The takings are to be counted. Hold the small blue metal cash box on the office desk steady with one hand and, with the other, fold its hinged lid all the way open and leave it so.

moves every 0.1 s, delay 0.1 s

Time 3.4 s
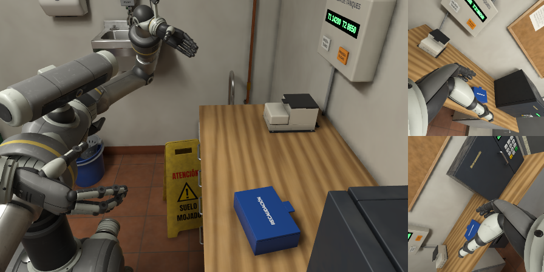C532 R462572344560513579568544441080t513490603i518589604m503589605r489590602l476588586e396632311 L484564490524517404412463471081t513510603i518411604m503411605r489410602l476412586e436616563

hold
Lm500501500
Li498500500m500516499r500509501l500502501
R500500500 Li496500500m500537488r500536496l502520506
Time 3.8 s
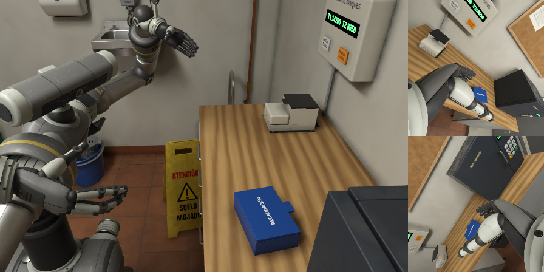C532 R462572344560513579568544441080t513490603i518589604m503589605r489590602l476588586e396632311 L484564490524517404412463471081t513510603i518411604m503411605r489410602l476412586e436616563

Li496500500m501547468r502554473l505545497
Li497500500m502536463r502545457l506552473
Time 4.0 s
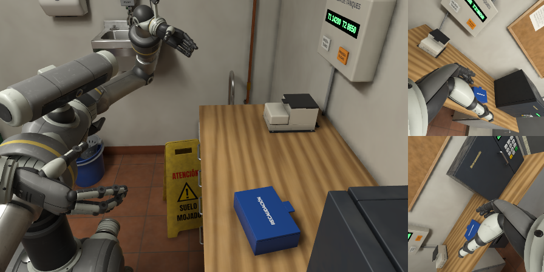C532 R462572344560513579568544441080t513490603i518589604m503589605r489590602l476588586e396632311 L484564490524517404412463471074t513510603i515411604m503437600r489433602l478424590e436616563

Lm502517472r502522461l504534460
Lr501504480
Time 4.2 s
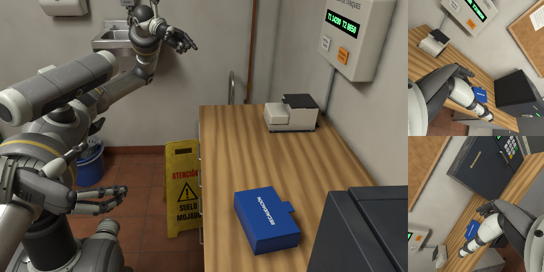C532 R462572344560513579568544441080t513490603i518589604m503589605r489590602l476588586e396632311 L484564490524517404412463471062t513510603i513411604m505461572r491466570l481464574e436616563

Lm500501494l500500487
Lm500500496r500499496l500499496
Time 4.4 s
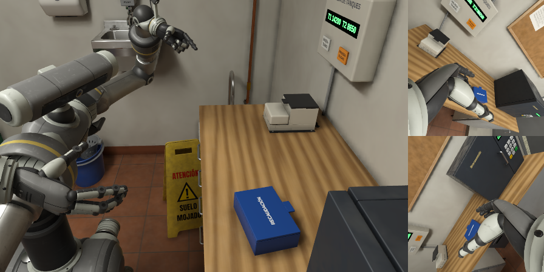C532 R462572344560513579568544441080t513490603i518589604m503589605r489590602l476588586e396632311 L484564490524517404412463471061t513511603i513411604m505464566r492467559l482468553e436616563

R504503501499499500500t500503501i500497501m500496500r500496500l500497501 L504502496502502498500t500497501i500503501l500500498
R510508501498499500500t500504501i500495501m500495500r500495500l500497502 L509506488506504495500t500493501i500507501
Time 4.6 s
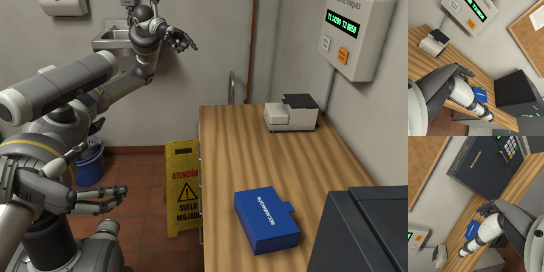C532 R462573344560513579568544441080t513490603i518589604m503589605r489590602l476588586e396632311 L484564490524517404411464472061t513511603i513411604m505463563r492467557l482467551e436616563

R519517502496498500500t500505501m500495500r500495500 L519513477512508492500t500490501i500510501
R528524504493496499500t500504500i500496500m500496500r500496500 L528518466518513487500t500489500i500510500
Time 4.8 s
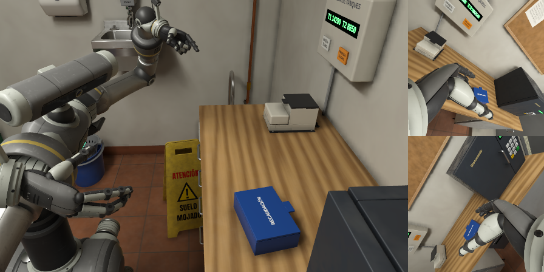C532 R465575344559515579569543441080t513493604i518585605m503586605r490586602l476585587e396632311 L487566486521522405409469473053t513506604i513417605m505463562r492466556l482467550e438617561

R534529506492495499500t500509502i500496501l500498501 L533522458521516484500t500490500
R536532507492496499500t500501500i500499500r500499500l500499500 L535524455523517483500t500496500i500506500
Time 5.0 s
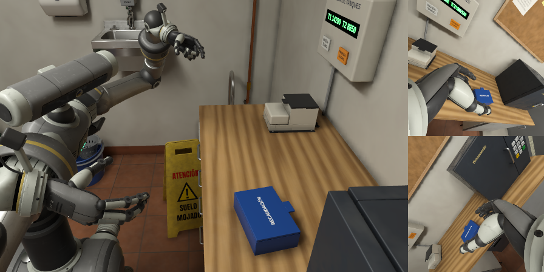C532 R472581345556519581571539441075t513496604i518583605m503583605r490584602l476585587e396634312 L493571478513535407403483480043t513499604i513423605m505463562r492466556l482467550e445618557

R536532507491496498500l500498501 L534524455523517482500t500498500i500503500
R536532507491495499500 L534524455523517482500t500493500i500508500m500500499r500500499l500500499
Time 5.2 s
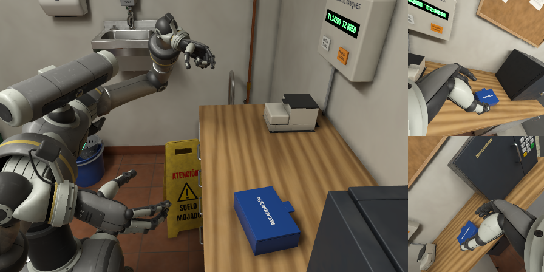C532 R480588347554524581573534441071t513498605i518582606m503583605r490583602l476583588e396636312 L501577468506550413400498492039t513496604i513426605m505463562r492466556l482467550e452619550

R535532507491495499500l501498501 L535526455523517482500t500498500i500501500m499500500
R535533508491496499500l501500500 L535527455523517482500t500497500i500504500m499500500
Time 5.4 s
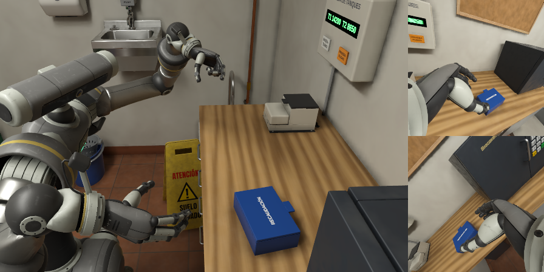C532 R487596349550529581576530442073t513496605i518582605m503583605r490583602l476583588e396636312 L509583459503564423401512506034t513493605i513430605m505463562r492466555l482467550e459619543

R535533509491496499500 L534528455523517482500t500502500i500498500m500500501
R534533509492495499500l500501500 L533528455524517482500t500501500l500500501
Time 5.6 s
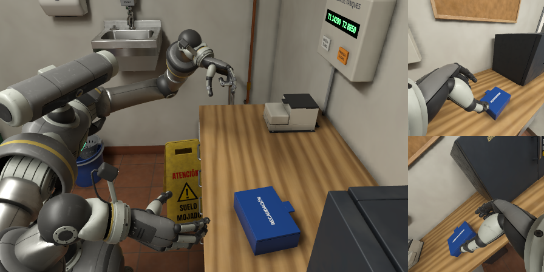C532 R495603351548534581578525443074t513496605i518582605m503583605r490583602l477583589e396634312 L516589449503576435405522522033t513493605i513430605m505463562r492466555l482467550e465618534

R533534509492495499500 L533530456524517482500e517491462
R533534510491496499500 L533531457523517482500r500500501
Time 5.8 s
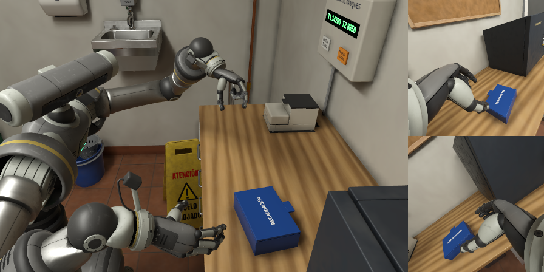C532 R502611353545539580581521445074t513496604i518582605m503583605r490583602l477583588e398631311 L524596440506586450412529539035t513494605i513429605m505463563r492466555l482467550e469617526

R533534512491496499500 L533532458523517482500
R532535513492495499500 L532533459523517482500
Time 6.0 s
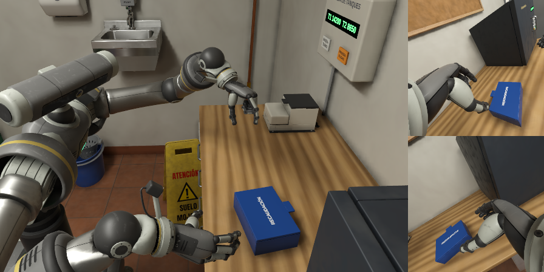C532 R510618355543544579583516446074t513496604i518582605m503583605r490583602l477582589e400627310 L531603431512593464423531555035t513494605i513428605m505463563r492466555l482467550e473615517

R530536512492495499500 L532536460523517482500
R529536514491496499500 L532538462523517482500
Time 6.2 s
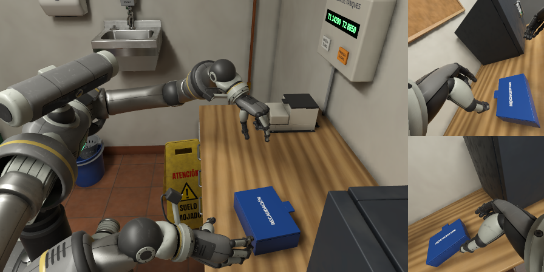C532 R516626358540549578585512449074t513496604i518582605m503583605r490583602l477582589e404620310 L539611422520596479435529570035t513494605i513428605m505463563r492466556l482467550e475614507

R528536516491496499500e531467509 L531540465523517482500
R526536517492495499500e535474511 L530543469522516482500e499500455
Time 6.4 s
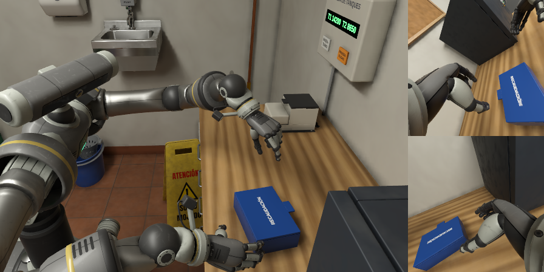C532 R523635361538554575587508451074t513496604i518582605m503583605r490583602l477582589e410612311 L546619415531595493449523583035t513494605i513428605m505463563r492466556l482467551e477614496

R522535516493496499500 L526543475520515484500e497496463
R516530516493497499500 L521539483518514486500e496494471
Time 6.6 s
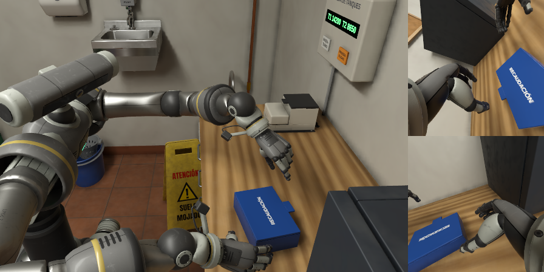C532 R528643365535558573589505454074t513496604i518582605m503583605r490583602l477582589e418606314 L553629408543590504462514591035t513494605i513428605m505463563r492466556l482467551e477614486

R511523514495497499500 L515533492514510489500e497497481
R507515510497498499500 L510523497509507492500e498501490
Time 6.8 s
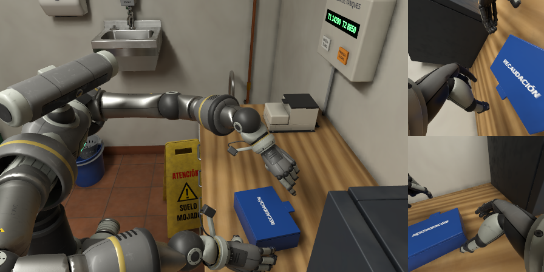C532 R531649368534562571590501456074t513496604i518582605m503583605r490583602l477582589e424603316 L557637406552585511472505596035t513494605i513428605m505463563r492466556l482467551e476612479

R503508505 L505512499505504495500
R500502502499500500500 L501504500
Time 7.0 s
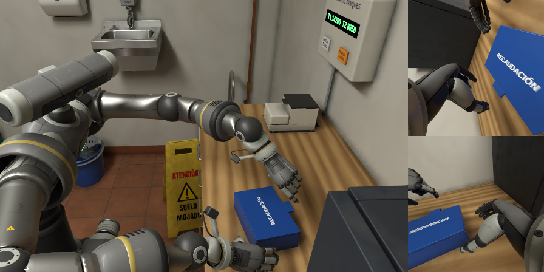C532 R532652370533562571590500457074t513496604i518582605m503583605r490583602l477582589e428604317 L559641405557581513476501597035t513494605i513428605m505463563r492466556l482467551e476612477

R500500500
hold
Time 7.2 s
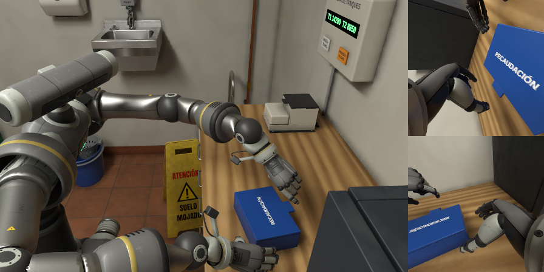C532 R532652370533563570590500457074t513496604i518582605m503583605r490583602l477582589e428604317 L559642405558581514477500597035t513494605i513428605m505463563r492466556l482467551e475613476

hold
hold
R503504505 L503504501
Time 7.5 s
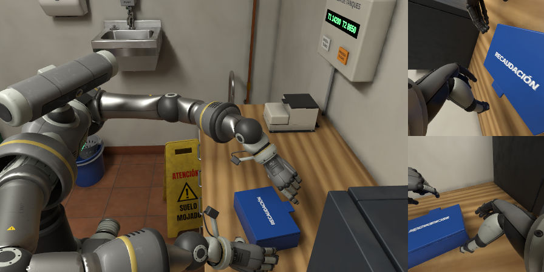C532 R532652370533563570590500457074t513496604i518582605m503583605r490583602l477582589e428604317 L559642405557581514477500597035t513494605i513428605m505463563r492466556l482467551e475613476

R506508512 L507508503
R508513516 L508512502500500501500
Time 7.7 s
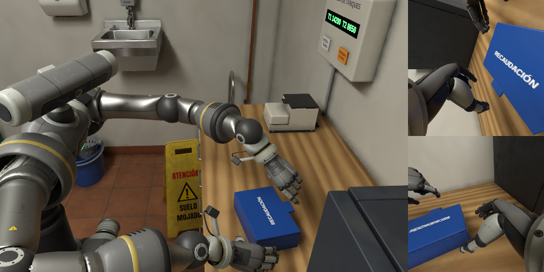C532 R533653372533563570590500457074t513496604i518582605m503583605r490583602l477582589e429604318 L560643406557581514477500597035t513494605i513428605m505463563r492466556l482467551e475613476

R509513517 L507513501
R508512515 L504513501
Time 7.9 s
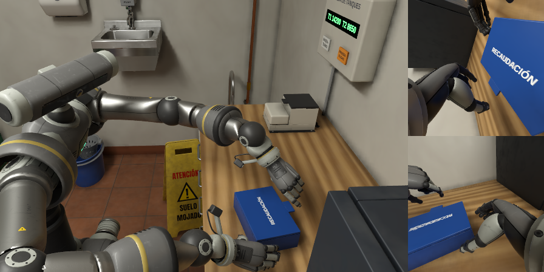C532 R535657376533563570590500457074t513496604i518582605m503583605r490583602l477582589e432606319 L562646406557581514477500597035t513494605i513428605m505463563r492466556l482467551e475615474

R506511513 L502512501
R504508510 L501509501
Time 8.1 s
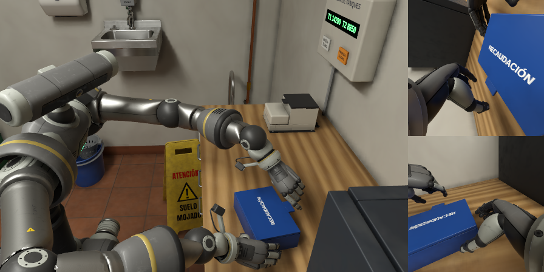C532 R537659379533563570590500457074t513496604i518582605m503583605r490583602l477582589e435608320 L563648406557581514477500597035t513494605i513428605m505463563r492466556l482467551e475616473

R503505505 L500505500
R501502502 L500502500
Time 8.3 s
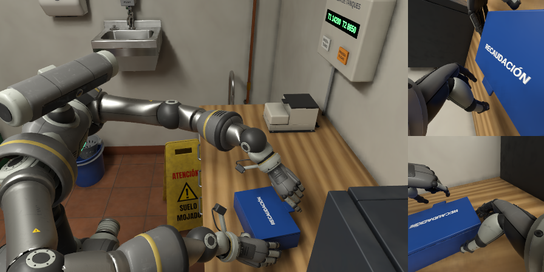C532 R538661381533563570590500457074t513496604i518582605m503583605r490583602l477582589e437609321 L563650407557581514477500597035t513494605i513428605m505463563r492466556l482467551e475618473

L500501500
hold
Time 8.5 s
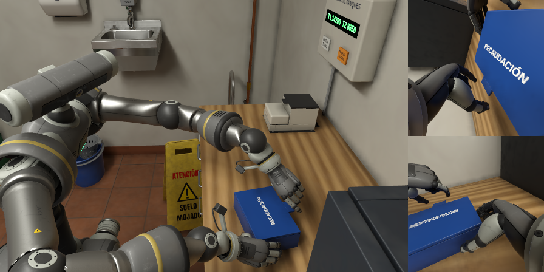C532 R538661381534563570590500457074t513496604i518583605m503583605r490583602l477582589e438610321 L563650407557581514477500597035t513494605i513428605m505463563r492466556l482467551e475618473

hold
R500501501t500502500i500498500m500498500r500499500l500498501 L500503500
Rt500505500i500495500m500495500r500495500l500495502 L500507500
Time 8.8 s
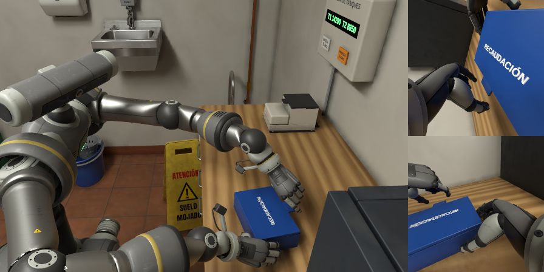C532 R538661381534563570590500457074t513496604i518583605m503583605r490583602l477582589e438610321 L563651407557581514477500597035t513494605i513428605m505463563r492466556l482467551e475618473

Rt500508500i500499500m500492500r500492500 L500510500500501500500
Rt500510500r500490500l500496501 L500510500
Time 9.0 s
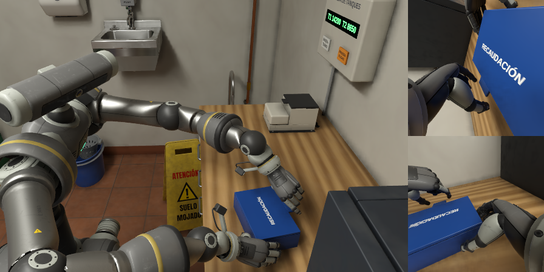C532 R538661381534563570590500457068t513499605i518581605m503579605r490580602l477579590e438610321 L563653407557581514477500597035t513494605i513428605m505463563r492466556l482467551e475619473

R500500501t500502501i500497501m500501500r500497500 L500509500
Rt500500501 L500508500
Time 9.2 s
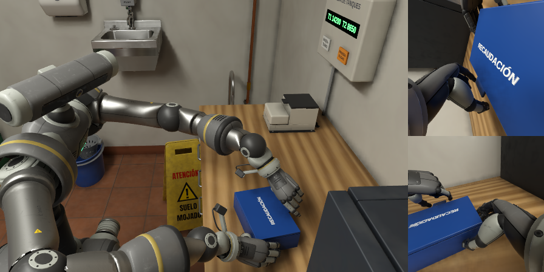C532 R538661381534563570590500457062t513504605i517582605m503575605r490574602l477576591e438610321 L563655407557581513477500597035t513494605i513428605m505463563r492466556l482467551e475620473

R500501501t500503500i500492500m500499500r500501500l500500501 L500506500
R500502501m500497500r500496500l500497501 L500503500
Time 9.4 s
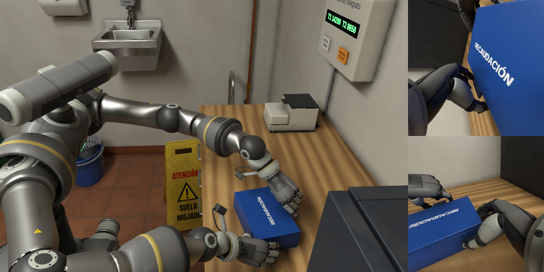C532 R538661381534563570590500457064t513503605i517581605m503578605r490575602l477576591e438610321 L563656407557581513477500597035t513494605i513428605m505463563r492466556l482467551e475621473

R500501501500500500500i500493500r500496500 L500501500
hold
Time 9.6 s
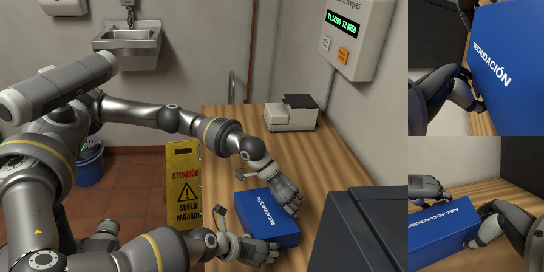C532 R538662381534563570590500457060t513505605i517579605m503575605r490573602l477575592e438610321 L563657406557581513477500597035t513494605i513428605m505463563r492466556l482467551e475622473

Rt500504500
hold
Lt500498500i500502500
Rt501503500 L500499501t500495500i500506500
L499499502t500492500i500509500
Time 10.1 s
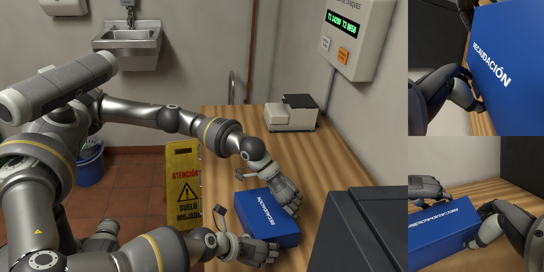C532 R538662381534563570590500456059t512505605i517579605m503575605r490571602l477573592e438611321 L563657406557581513477500597035t513493605i513428605m505463563r492466556l482467551e475622473

L500499502500500499500t500490500i500511500
Lt500489500i500511500
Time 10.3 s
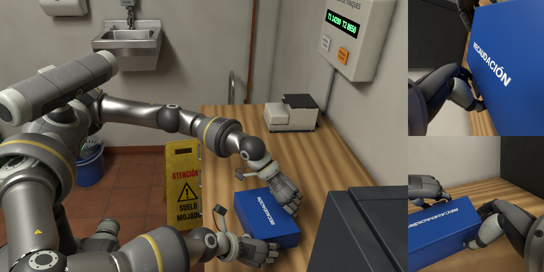C532 R538662381534563570590500456059t512505605i517579605m503575605r490571602l477573592e438611321 L563657407557581513477500597029t513490605i513433605m505463563r492466556l482467551e475622474

R500500501 Lt500490500i500511500
Rt501505500i501494501m500498500r500499500l500499500 Lt500490500i500498500
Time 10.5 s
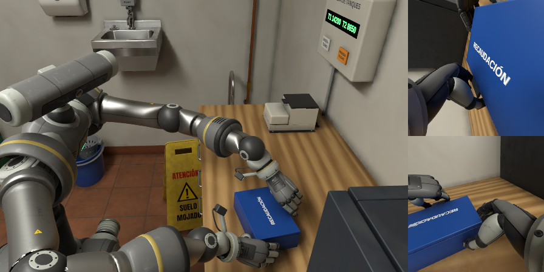C532 R538662381534563570590500456059t512505605i517579605m503575605r490571602l477573592e438611321 L563657407558581513478500597019t513483605i513439605m505463563r492466556l482467551e475622474

Rr500498500l500498500 L500496501t500499499i500503499m500500499r500500499l501500499
L500492500500500499500t500495498i501507498m500500497r500500498l501500498
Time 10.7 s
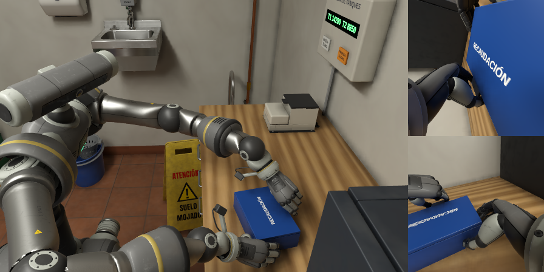C532 R538662381534563570590500457058t512505605i517578605m503575605r490571602l477573592e438611321 L563657407558581513477500597016t513481605i513441606m505463563r492466556l482467551e475622475

Ri500494500 L499485499500500498500t500497498i501510498r500500497
L497480499500500497500t500494499m500500497l501500498
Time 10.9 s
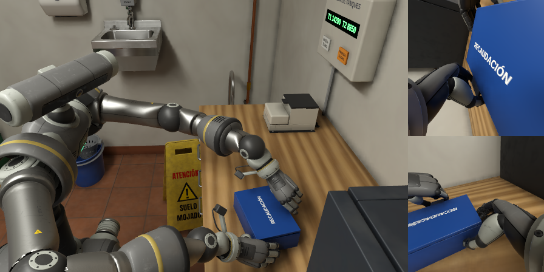C532 R538662381534563570590500456057t512506605i517578605m503573605r490570602l477571592e438611321 L563655407558580513477500597016t513481604i513441605m505463562r492466555l482467550e475621475

L495475499501500496500t500493499m500500497r500500498l501500498e502484509
L493473499501500496500i500505499r500500498
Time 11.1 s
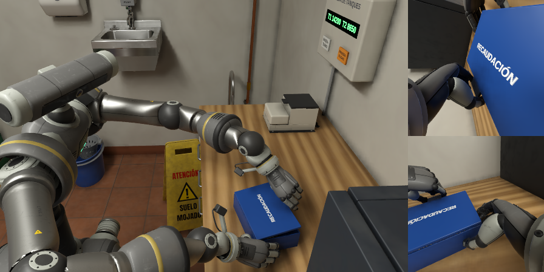C532 R538662381534563570590500457057t512506605i517577605m503573605r490569602l477571592e438611321 L563651407560579514477501597015t513481604i513443605m505463560r492466553l483467548e476619476

L490473498501500497500t501495499i500503500m500500497r500500498l500500498
L488475497501500497500t501497500i500502500
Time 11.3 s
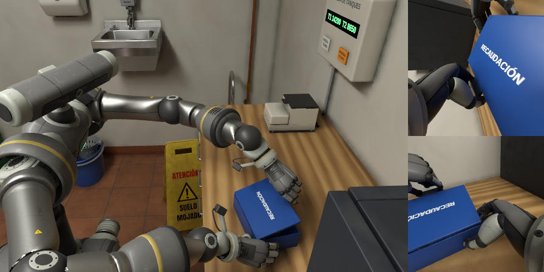C532 R538662381534563570590500457056t512506604i517577605m503573605r490569602l477571592e438611321 L561645407563577514477500597015t513480604i513443605m505463558r492467552l483467547e476615479

L486476497501500496500i500503500r500499499l500499499
L484477497501500496500
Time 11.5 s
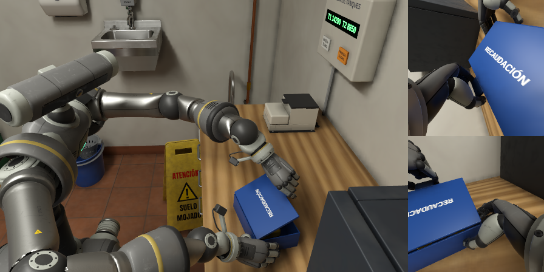C532 R538662381534563570590500457056t512506604i517577605m503573605r490569602l477571592e438611321 L559639406564575515477500597015t513481604i513443605m505463556r492467551l482467546e476612481

L483479496501500496500t500496499m500500501l500499500
L481480496501500496500
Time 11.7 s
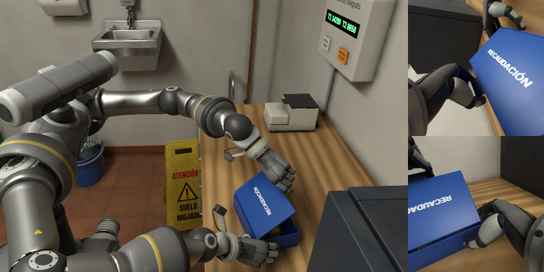C532 R538662381534563570590500457056t512506604i517577605m503573605r490569602l477571592e438611321 L555634405567573515477500597015t513481604i513442605m505463556r492466551l482467546e476609483

L479482495500500496500e499485510
L477484495500500496500
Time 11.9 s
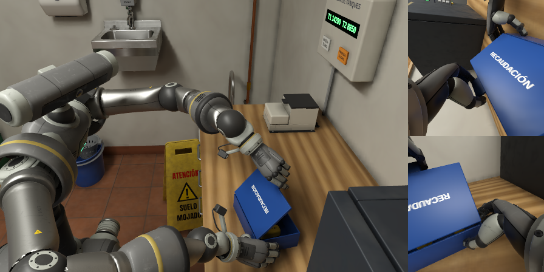C532 R538662381534563570590500457056t512506604i517577605m503573605r490569602l477571592e438611321 L551629404569571516477500597015t513481604i513443605m505463557r492466551l482466546e476607485

L476487495501500496500
L475489495501500497500
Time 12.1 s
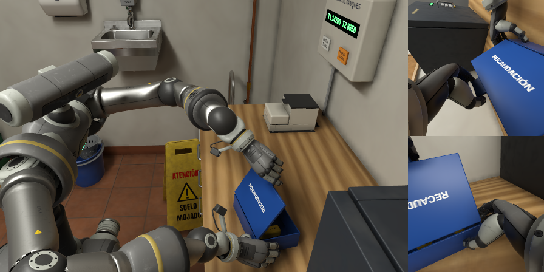C532 R538662381534563570590500457056t512506604i517577605m503573605r490569602l477571592e438611321 L546626403571568516477501597015t513481604i513443605m505463557r492466551l482466546e476603488

L474491494501500497500
L473493494501500496500
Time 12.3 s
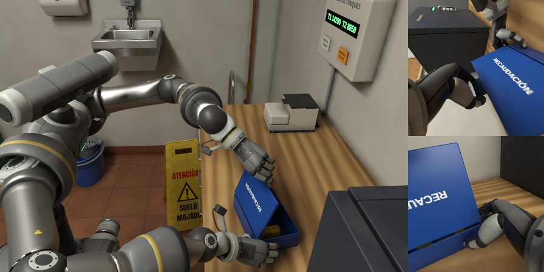C532 R538662381534563570590500457056t512506604i517577605m503573605r490569602l477571592e438611321 L541623402573566517477501597015t512480604i513443605m505463557r492466551l482466546e475601489

L474496494501500496500
L476499495501500497500e498492501
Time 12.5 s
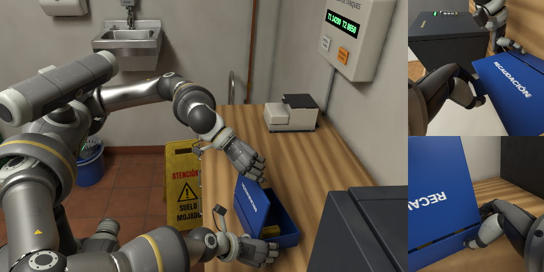C532 R538662381534563570590500457056t512506604i517577605m503573605r490569602l477571592e438611321 L535622400575564517477501597014t513480604i513443605m505463557r492466551l482466546e475600490

L479501496501500498500
L482501496501500498500
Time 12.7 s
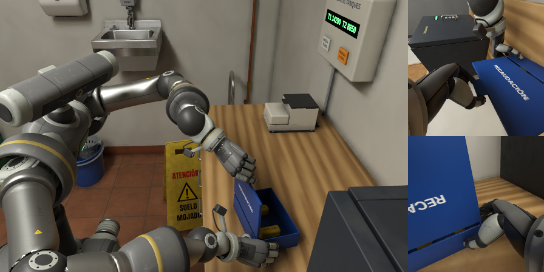C532 R538662381534563570590500457056t512506604i517577605m503573605r490569602l477571592e438611321 L530621399577562517478501597014t513480604i513443605m505463557r492466551l482466546e475598490

Rt500505500i501494501m500498500r500498500l500498500 L488502497501500498500i501504499
L493502498
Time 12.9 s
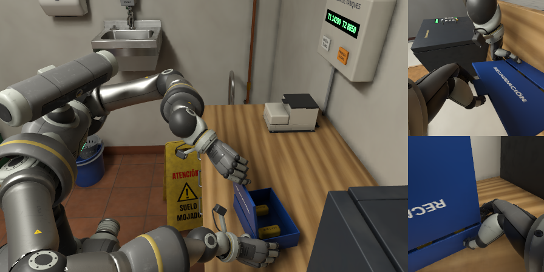C532 R538662381534563570590500457056t512506604i517577605m503573605r490569602l477571592e438611321 L526621398578560518478500597013t513479604i513443605m505463557r492466551l482466546e474598490

hold
L499500500
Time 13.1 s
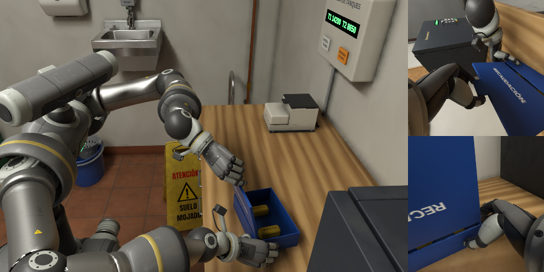C532 R538662381534563570590500457055t512507604i517576605m503572605r490568602l477569592e438611321 L524622398578559518477500597013t513479604i513444605m505463557r492466551l482466546e474598490

Rt501505500
hold
Rt501504500i500496500 Li500502500
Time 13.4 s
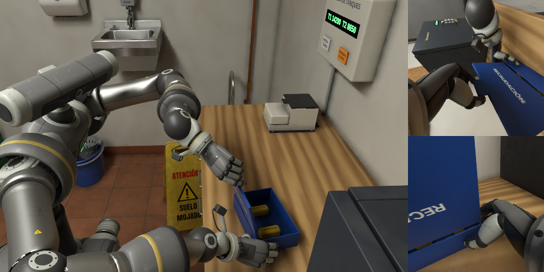C532 R538662381534563570590500456054t512507604i517576605m503571605r490568602l477569592e438611321 L524622398578560518477500597013t513479604i513445605m505463557r492466551l482466546e474598490

Rt500501500i500499500 Lt500499500i500501500
Rt500499500i500501500 Lt500501500i500499500
Rm500501500r500501500l500501500
Rt500499500i500501500m500502500r500502500l500502500 Lt500501500i500499500
Rt500498500 Lt500501500i500499500
Rt500496500i500503500m500504500r500504500l500503500 Lt500503500i500497500
Rt501492500i501507500m500508500r500509500l500506499 Lt500507500i500492500m500500502r500500501l500500501
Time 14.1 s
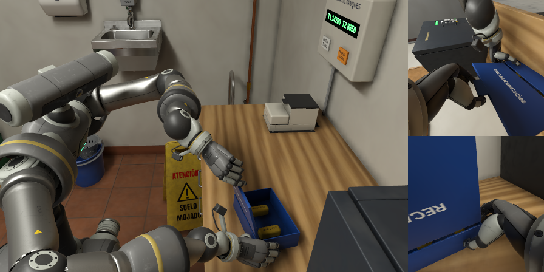C532 R538662381534563570590500457057t512505604i517578605m503573605r490569602l477571592e438611321 L524622398578560518478500597015t513481604i513443605m505463557r492466551l482466546e474598490

Rt501490500i501511499m500511500r500513500l500511497 Lt500511500i500488500m500500503r500500502l500501502
Rt501489499m500512500r500514500l500511496 Lt500513501i499487501m500500504r500500503l500501503
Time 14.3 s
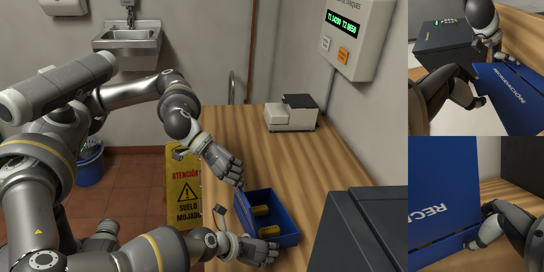C532 R538662381534563570590500457064t512502604i517582605m503576605r490572602l477573592e438611321 L524622398578560518478500597019t512483604i513440605m505463557r492466551l482466546e474598490

Rt500491499i500504499m500510500r500513500l500510495 Lt500513500i499487500m500500503
Rl500507496 Lt500510500i499490500m500500502r500500502
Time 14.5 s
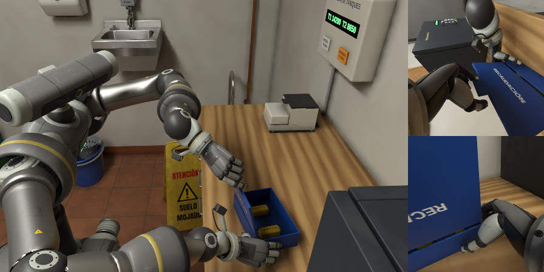C532 R538662381534563570590500457079t512495604i518589604m503584606r490582603l477581589e438611321 L524622398578560518478500597031t512491604i513431605m505463560r492466553l482467548e474598490

Ri500499500 Lr500500502l500500501
Rl499504498 Li500497500m500500501
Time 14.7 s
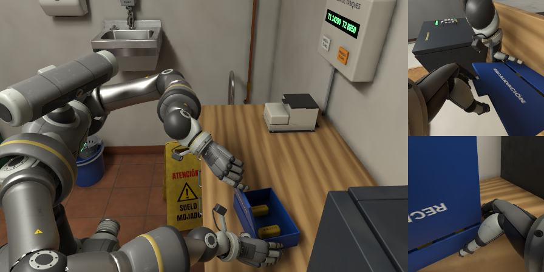C532 R538662381534563570590500457080t512490603i518590604m503589606r490589603l477584588e438611321 L524622398578560518478500597042t512498604i512424605m505463561r492466554l482467549e474598490

hold
hold
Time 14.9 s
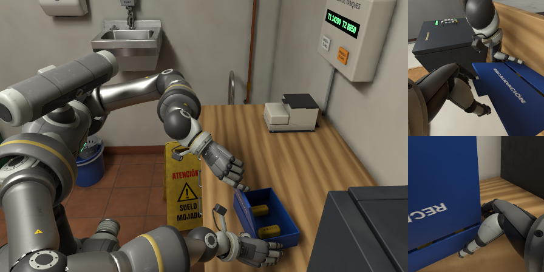C532 R538662381534563570590500457080t512490603i518589604m503590606r490590602l477586587e438611321 L524622398578560518478500597045t512500604i512421605m505463562r492466555l482467550e474598490

hold
hold
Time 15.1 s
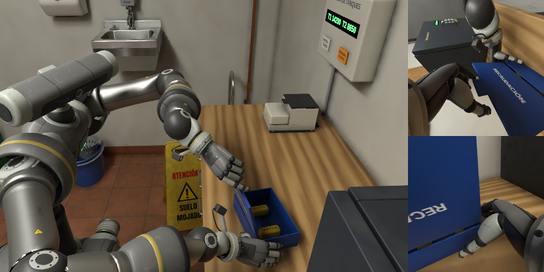C532 R538662381534563570590500457080t512489603i518589604m503590606r490590602l476588586e438611321 L524622398578560518478500597046t512501604i512421605m505463562r492466555l482467550e474598490

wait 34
R499499498 L499498500
R497495494 L498492500
R493490489 L496485501
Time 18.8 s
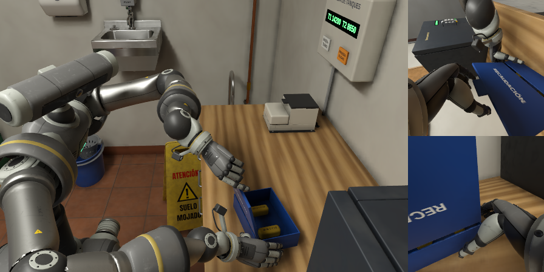C532 R538661381534563570590500457080t512489603i518589604m503590606r490590602l476588586e438610321 L524622398578560518477500597046t512501604i512421605m505463562r492466555l482467550e474597490

R488486481 L495476505
R484484474 L495469510
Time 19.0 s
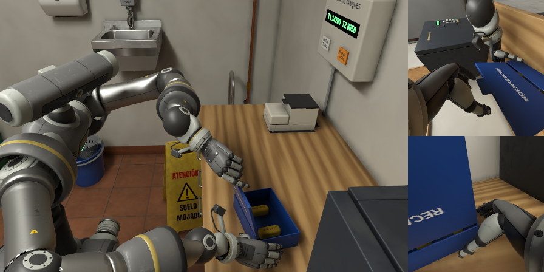C532 R536659379534563570590500457080t512489603i518589604m503590606r490590602l476588586e435609320 L523618398578560518477500597046t512501604i512421605m505463562r492466555l482467550e474596490

R481484471 L497469516e494482514
R480486470 L500473522
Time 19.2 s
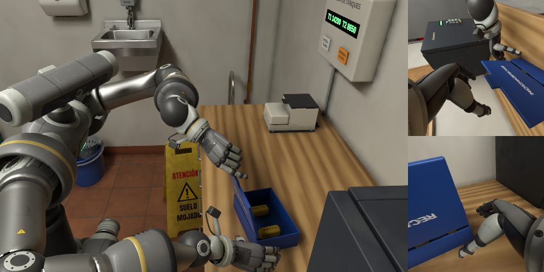C532 R533656373534563570590500457080t512489603i518589604m503590606r490590602l476588586e430606318 L522612400578559518477500597046t512501604i512421605m505463562r492466555l482467550e473593492

R479488472 L503479527
R480490474 L504485529
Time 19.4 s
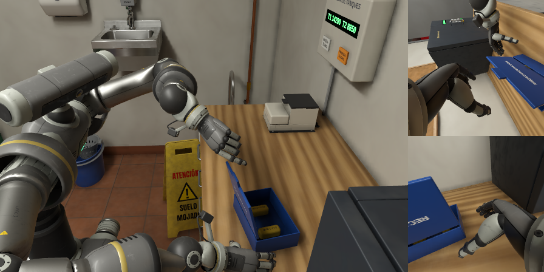C532 R528653366534563570590500457080t512489603i518589604m503590606r490590602l476588586e423605315 L522605405578559518478500597046t512501604i512421605m505463562r492466555l482467550e472589496

R485493481 L504490524
R490496488 L503494515
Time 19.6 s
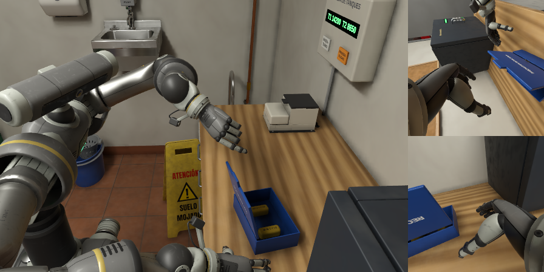C532 R524650360534563570590500456080t512489603i518589604m503590606r490590602l476588586e416607313 L523602411578560518478500597046t512501604i512421605m505463562r492466555l482467550e471588502

R495498494 L502498507
hold
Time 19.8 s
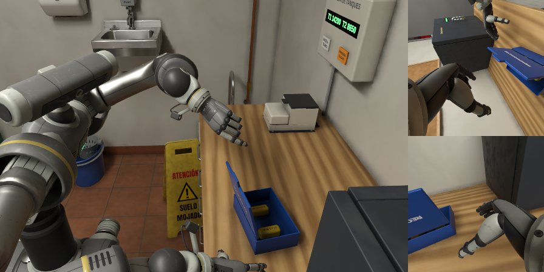C532 R522649358534563570590500457080t512489603i518589604m503590606r490590602l476588586e412611312 L523601415578560518478500597046t512501604i512421605m505463562r492466555l482467550e470588505

R500500500 L500500501
hold
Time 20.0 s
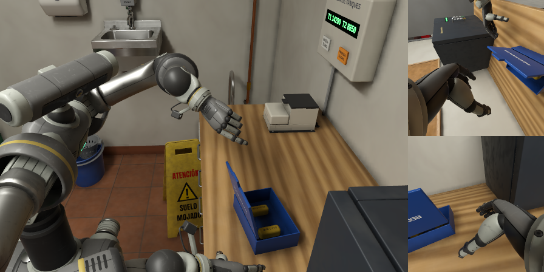C532 R521649357533563570590500457080t512489603i518589604m503590606r490590602l476588586e411612311 L523601415578560518478500597046t512501604i512421605m505463562r492466555l482467550e470588505

L500500500
hold
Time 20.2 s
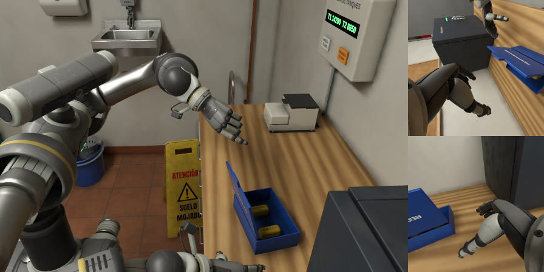C532 R521649357533563570590500457080t512489603i518589604m503590606r490590602l476588586e411611311 L523601415578560518478500597046t512501604i512421605m505463562r492466555l482467550e470588505

hold
hold
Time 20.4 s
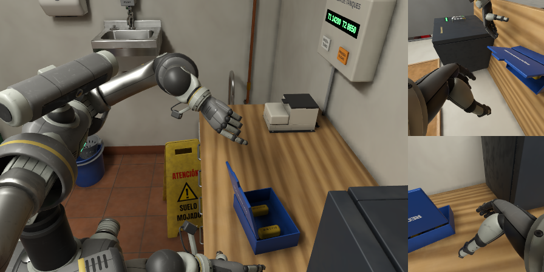C532 R521649357533563570590500457080t512489603i518589604m503590606r490590602l476588586e411611311 L523601415578560518478500597046t512501604i512421605m505463562r492466555l482467550e470588505

hold
hold
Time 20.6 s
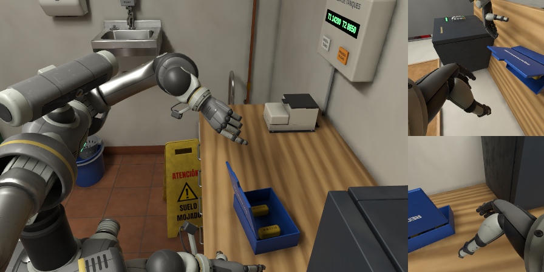C532 R521649357533563570590500457080t512489603i518589604m503590606r490590602l476588586e411611311 L523601415578560518477500597046t512501604i512421605m505463562r492466555l482467550e470588505

hold
hold
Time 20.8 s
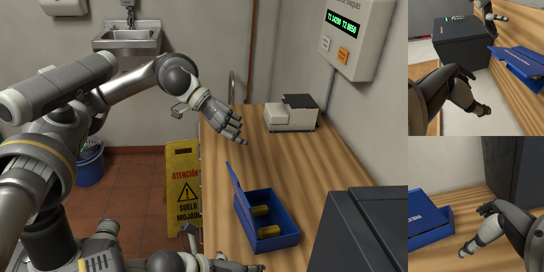C532 R521649357533563570590500457080t512489603i518589604m503590606r490590602l476588586e411611311 L523601415578560518477500597046t512501604i512421605m505463562r492466555l482467550e470588505

hold
hold
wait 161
done
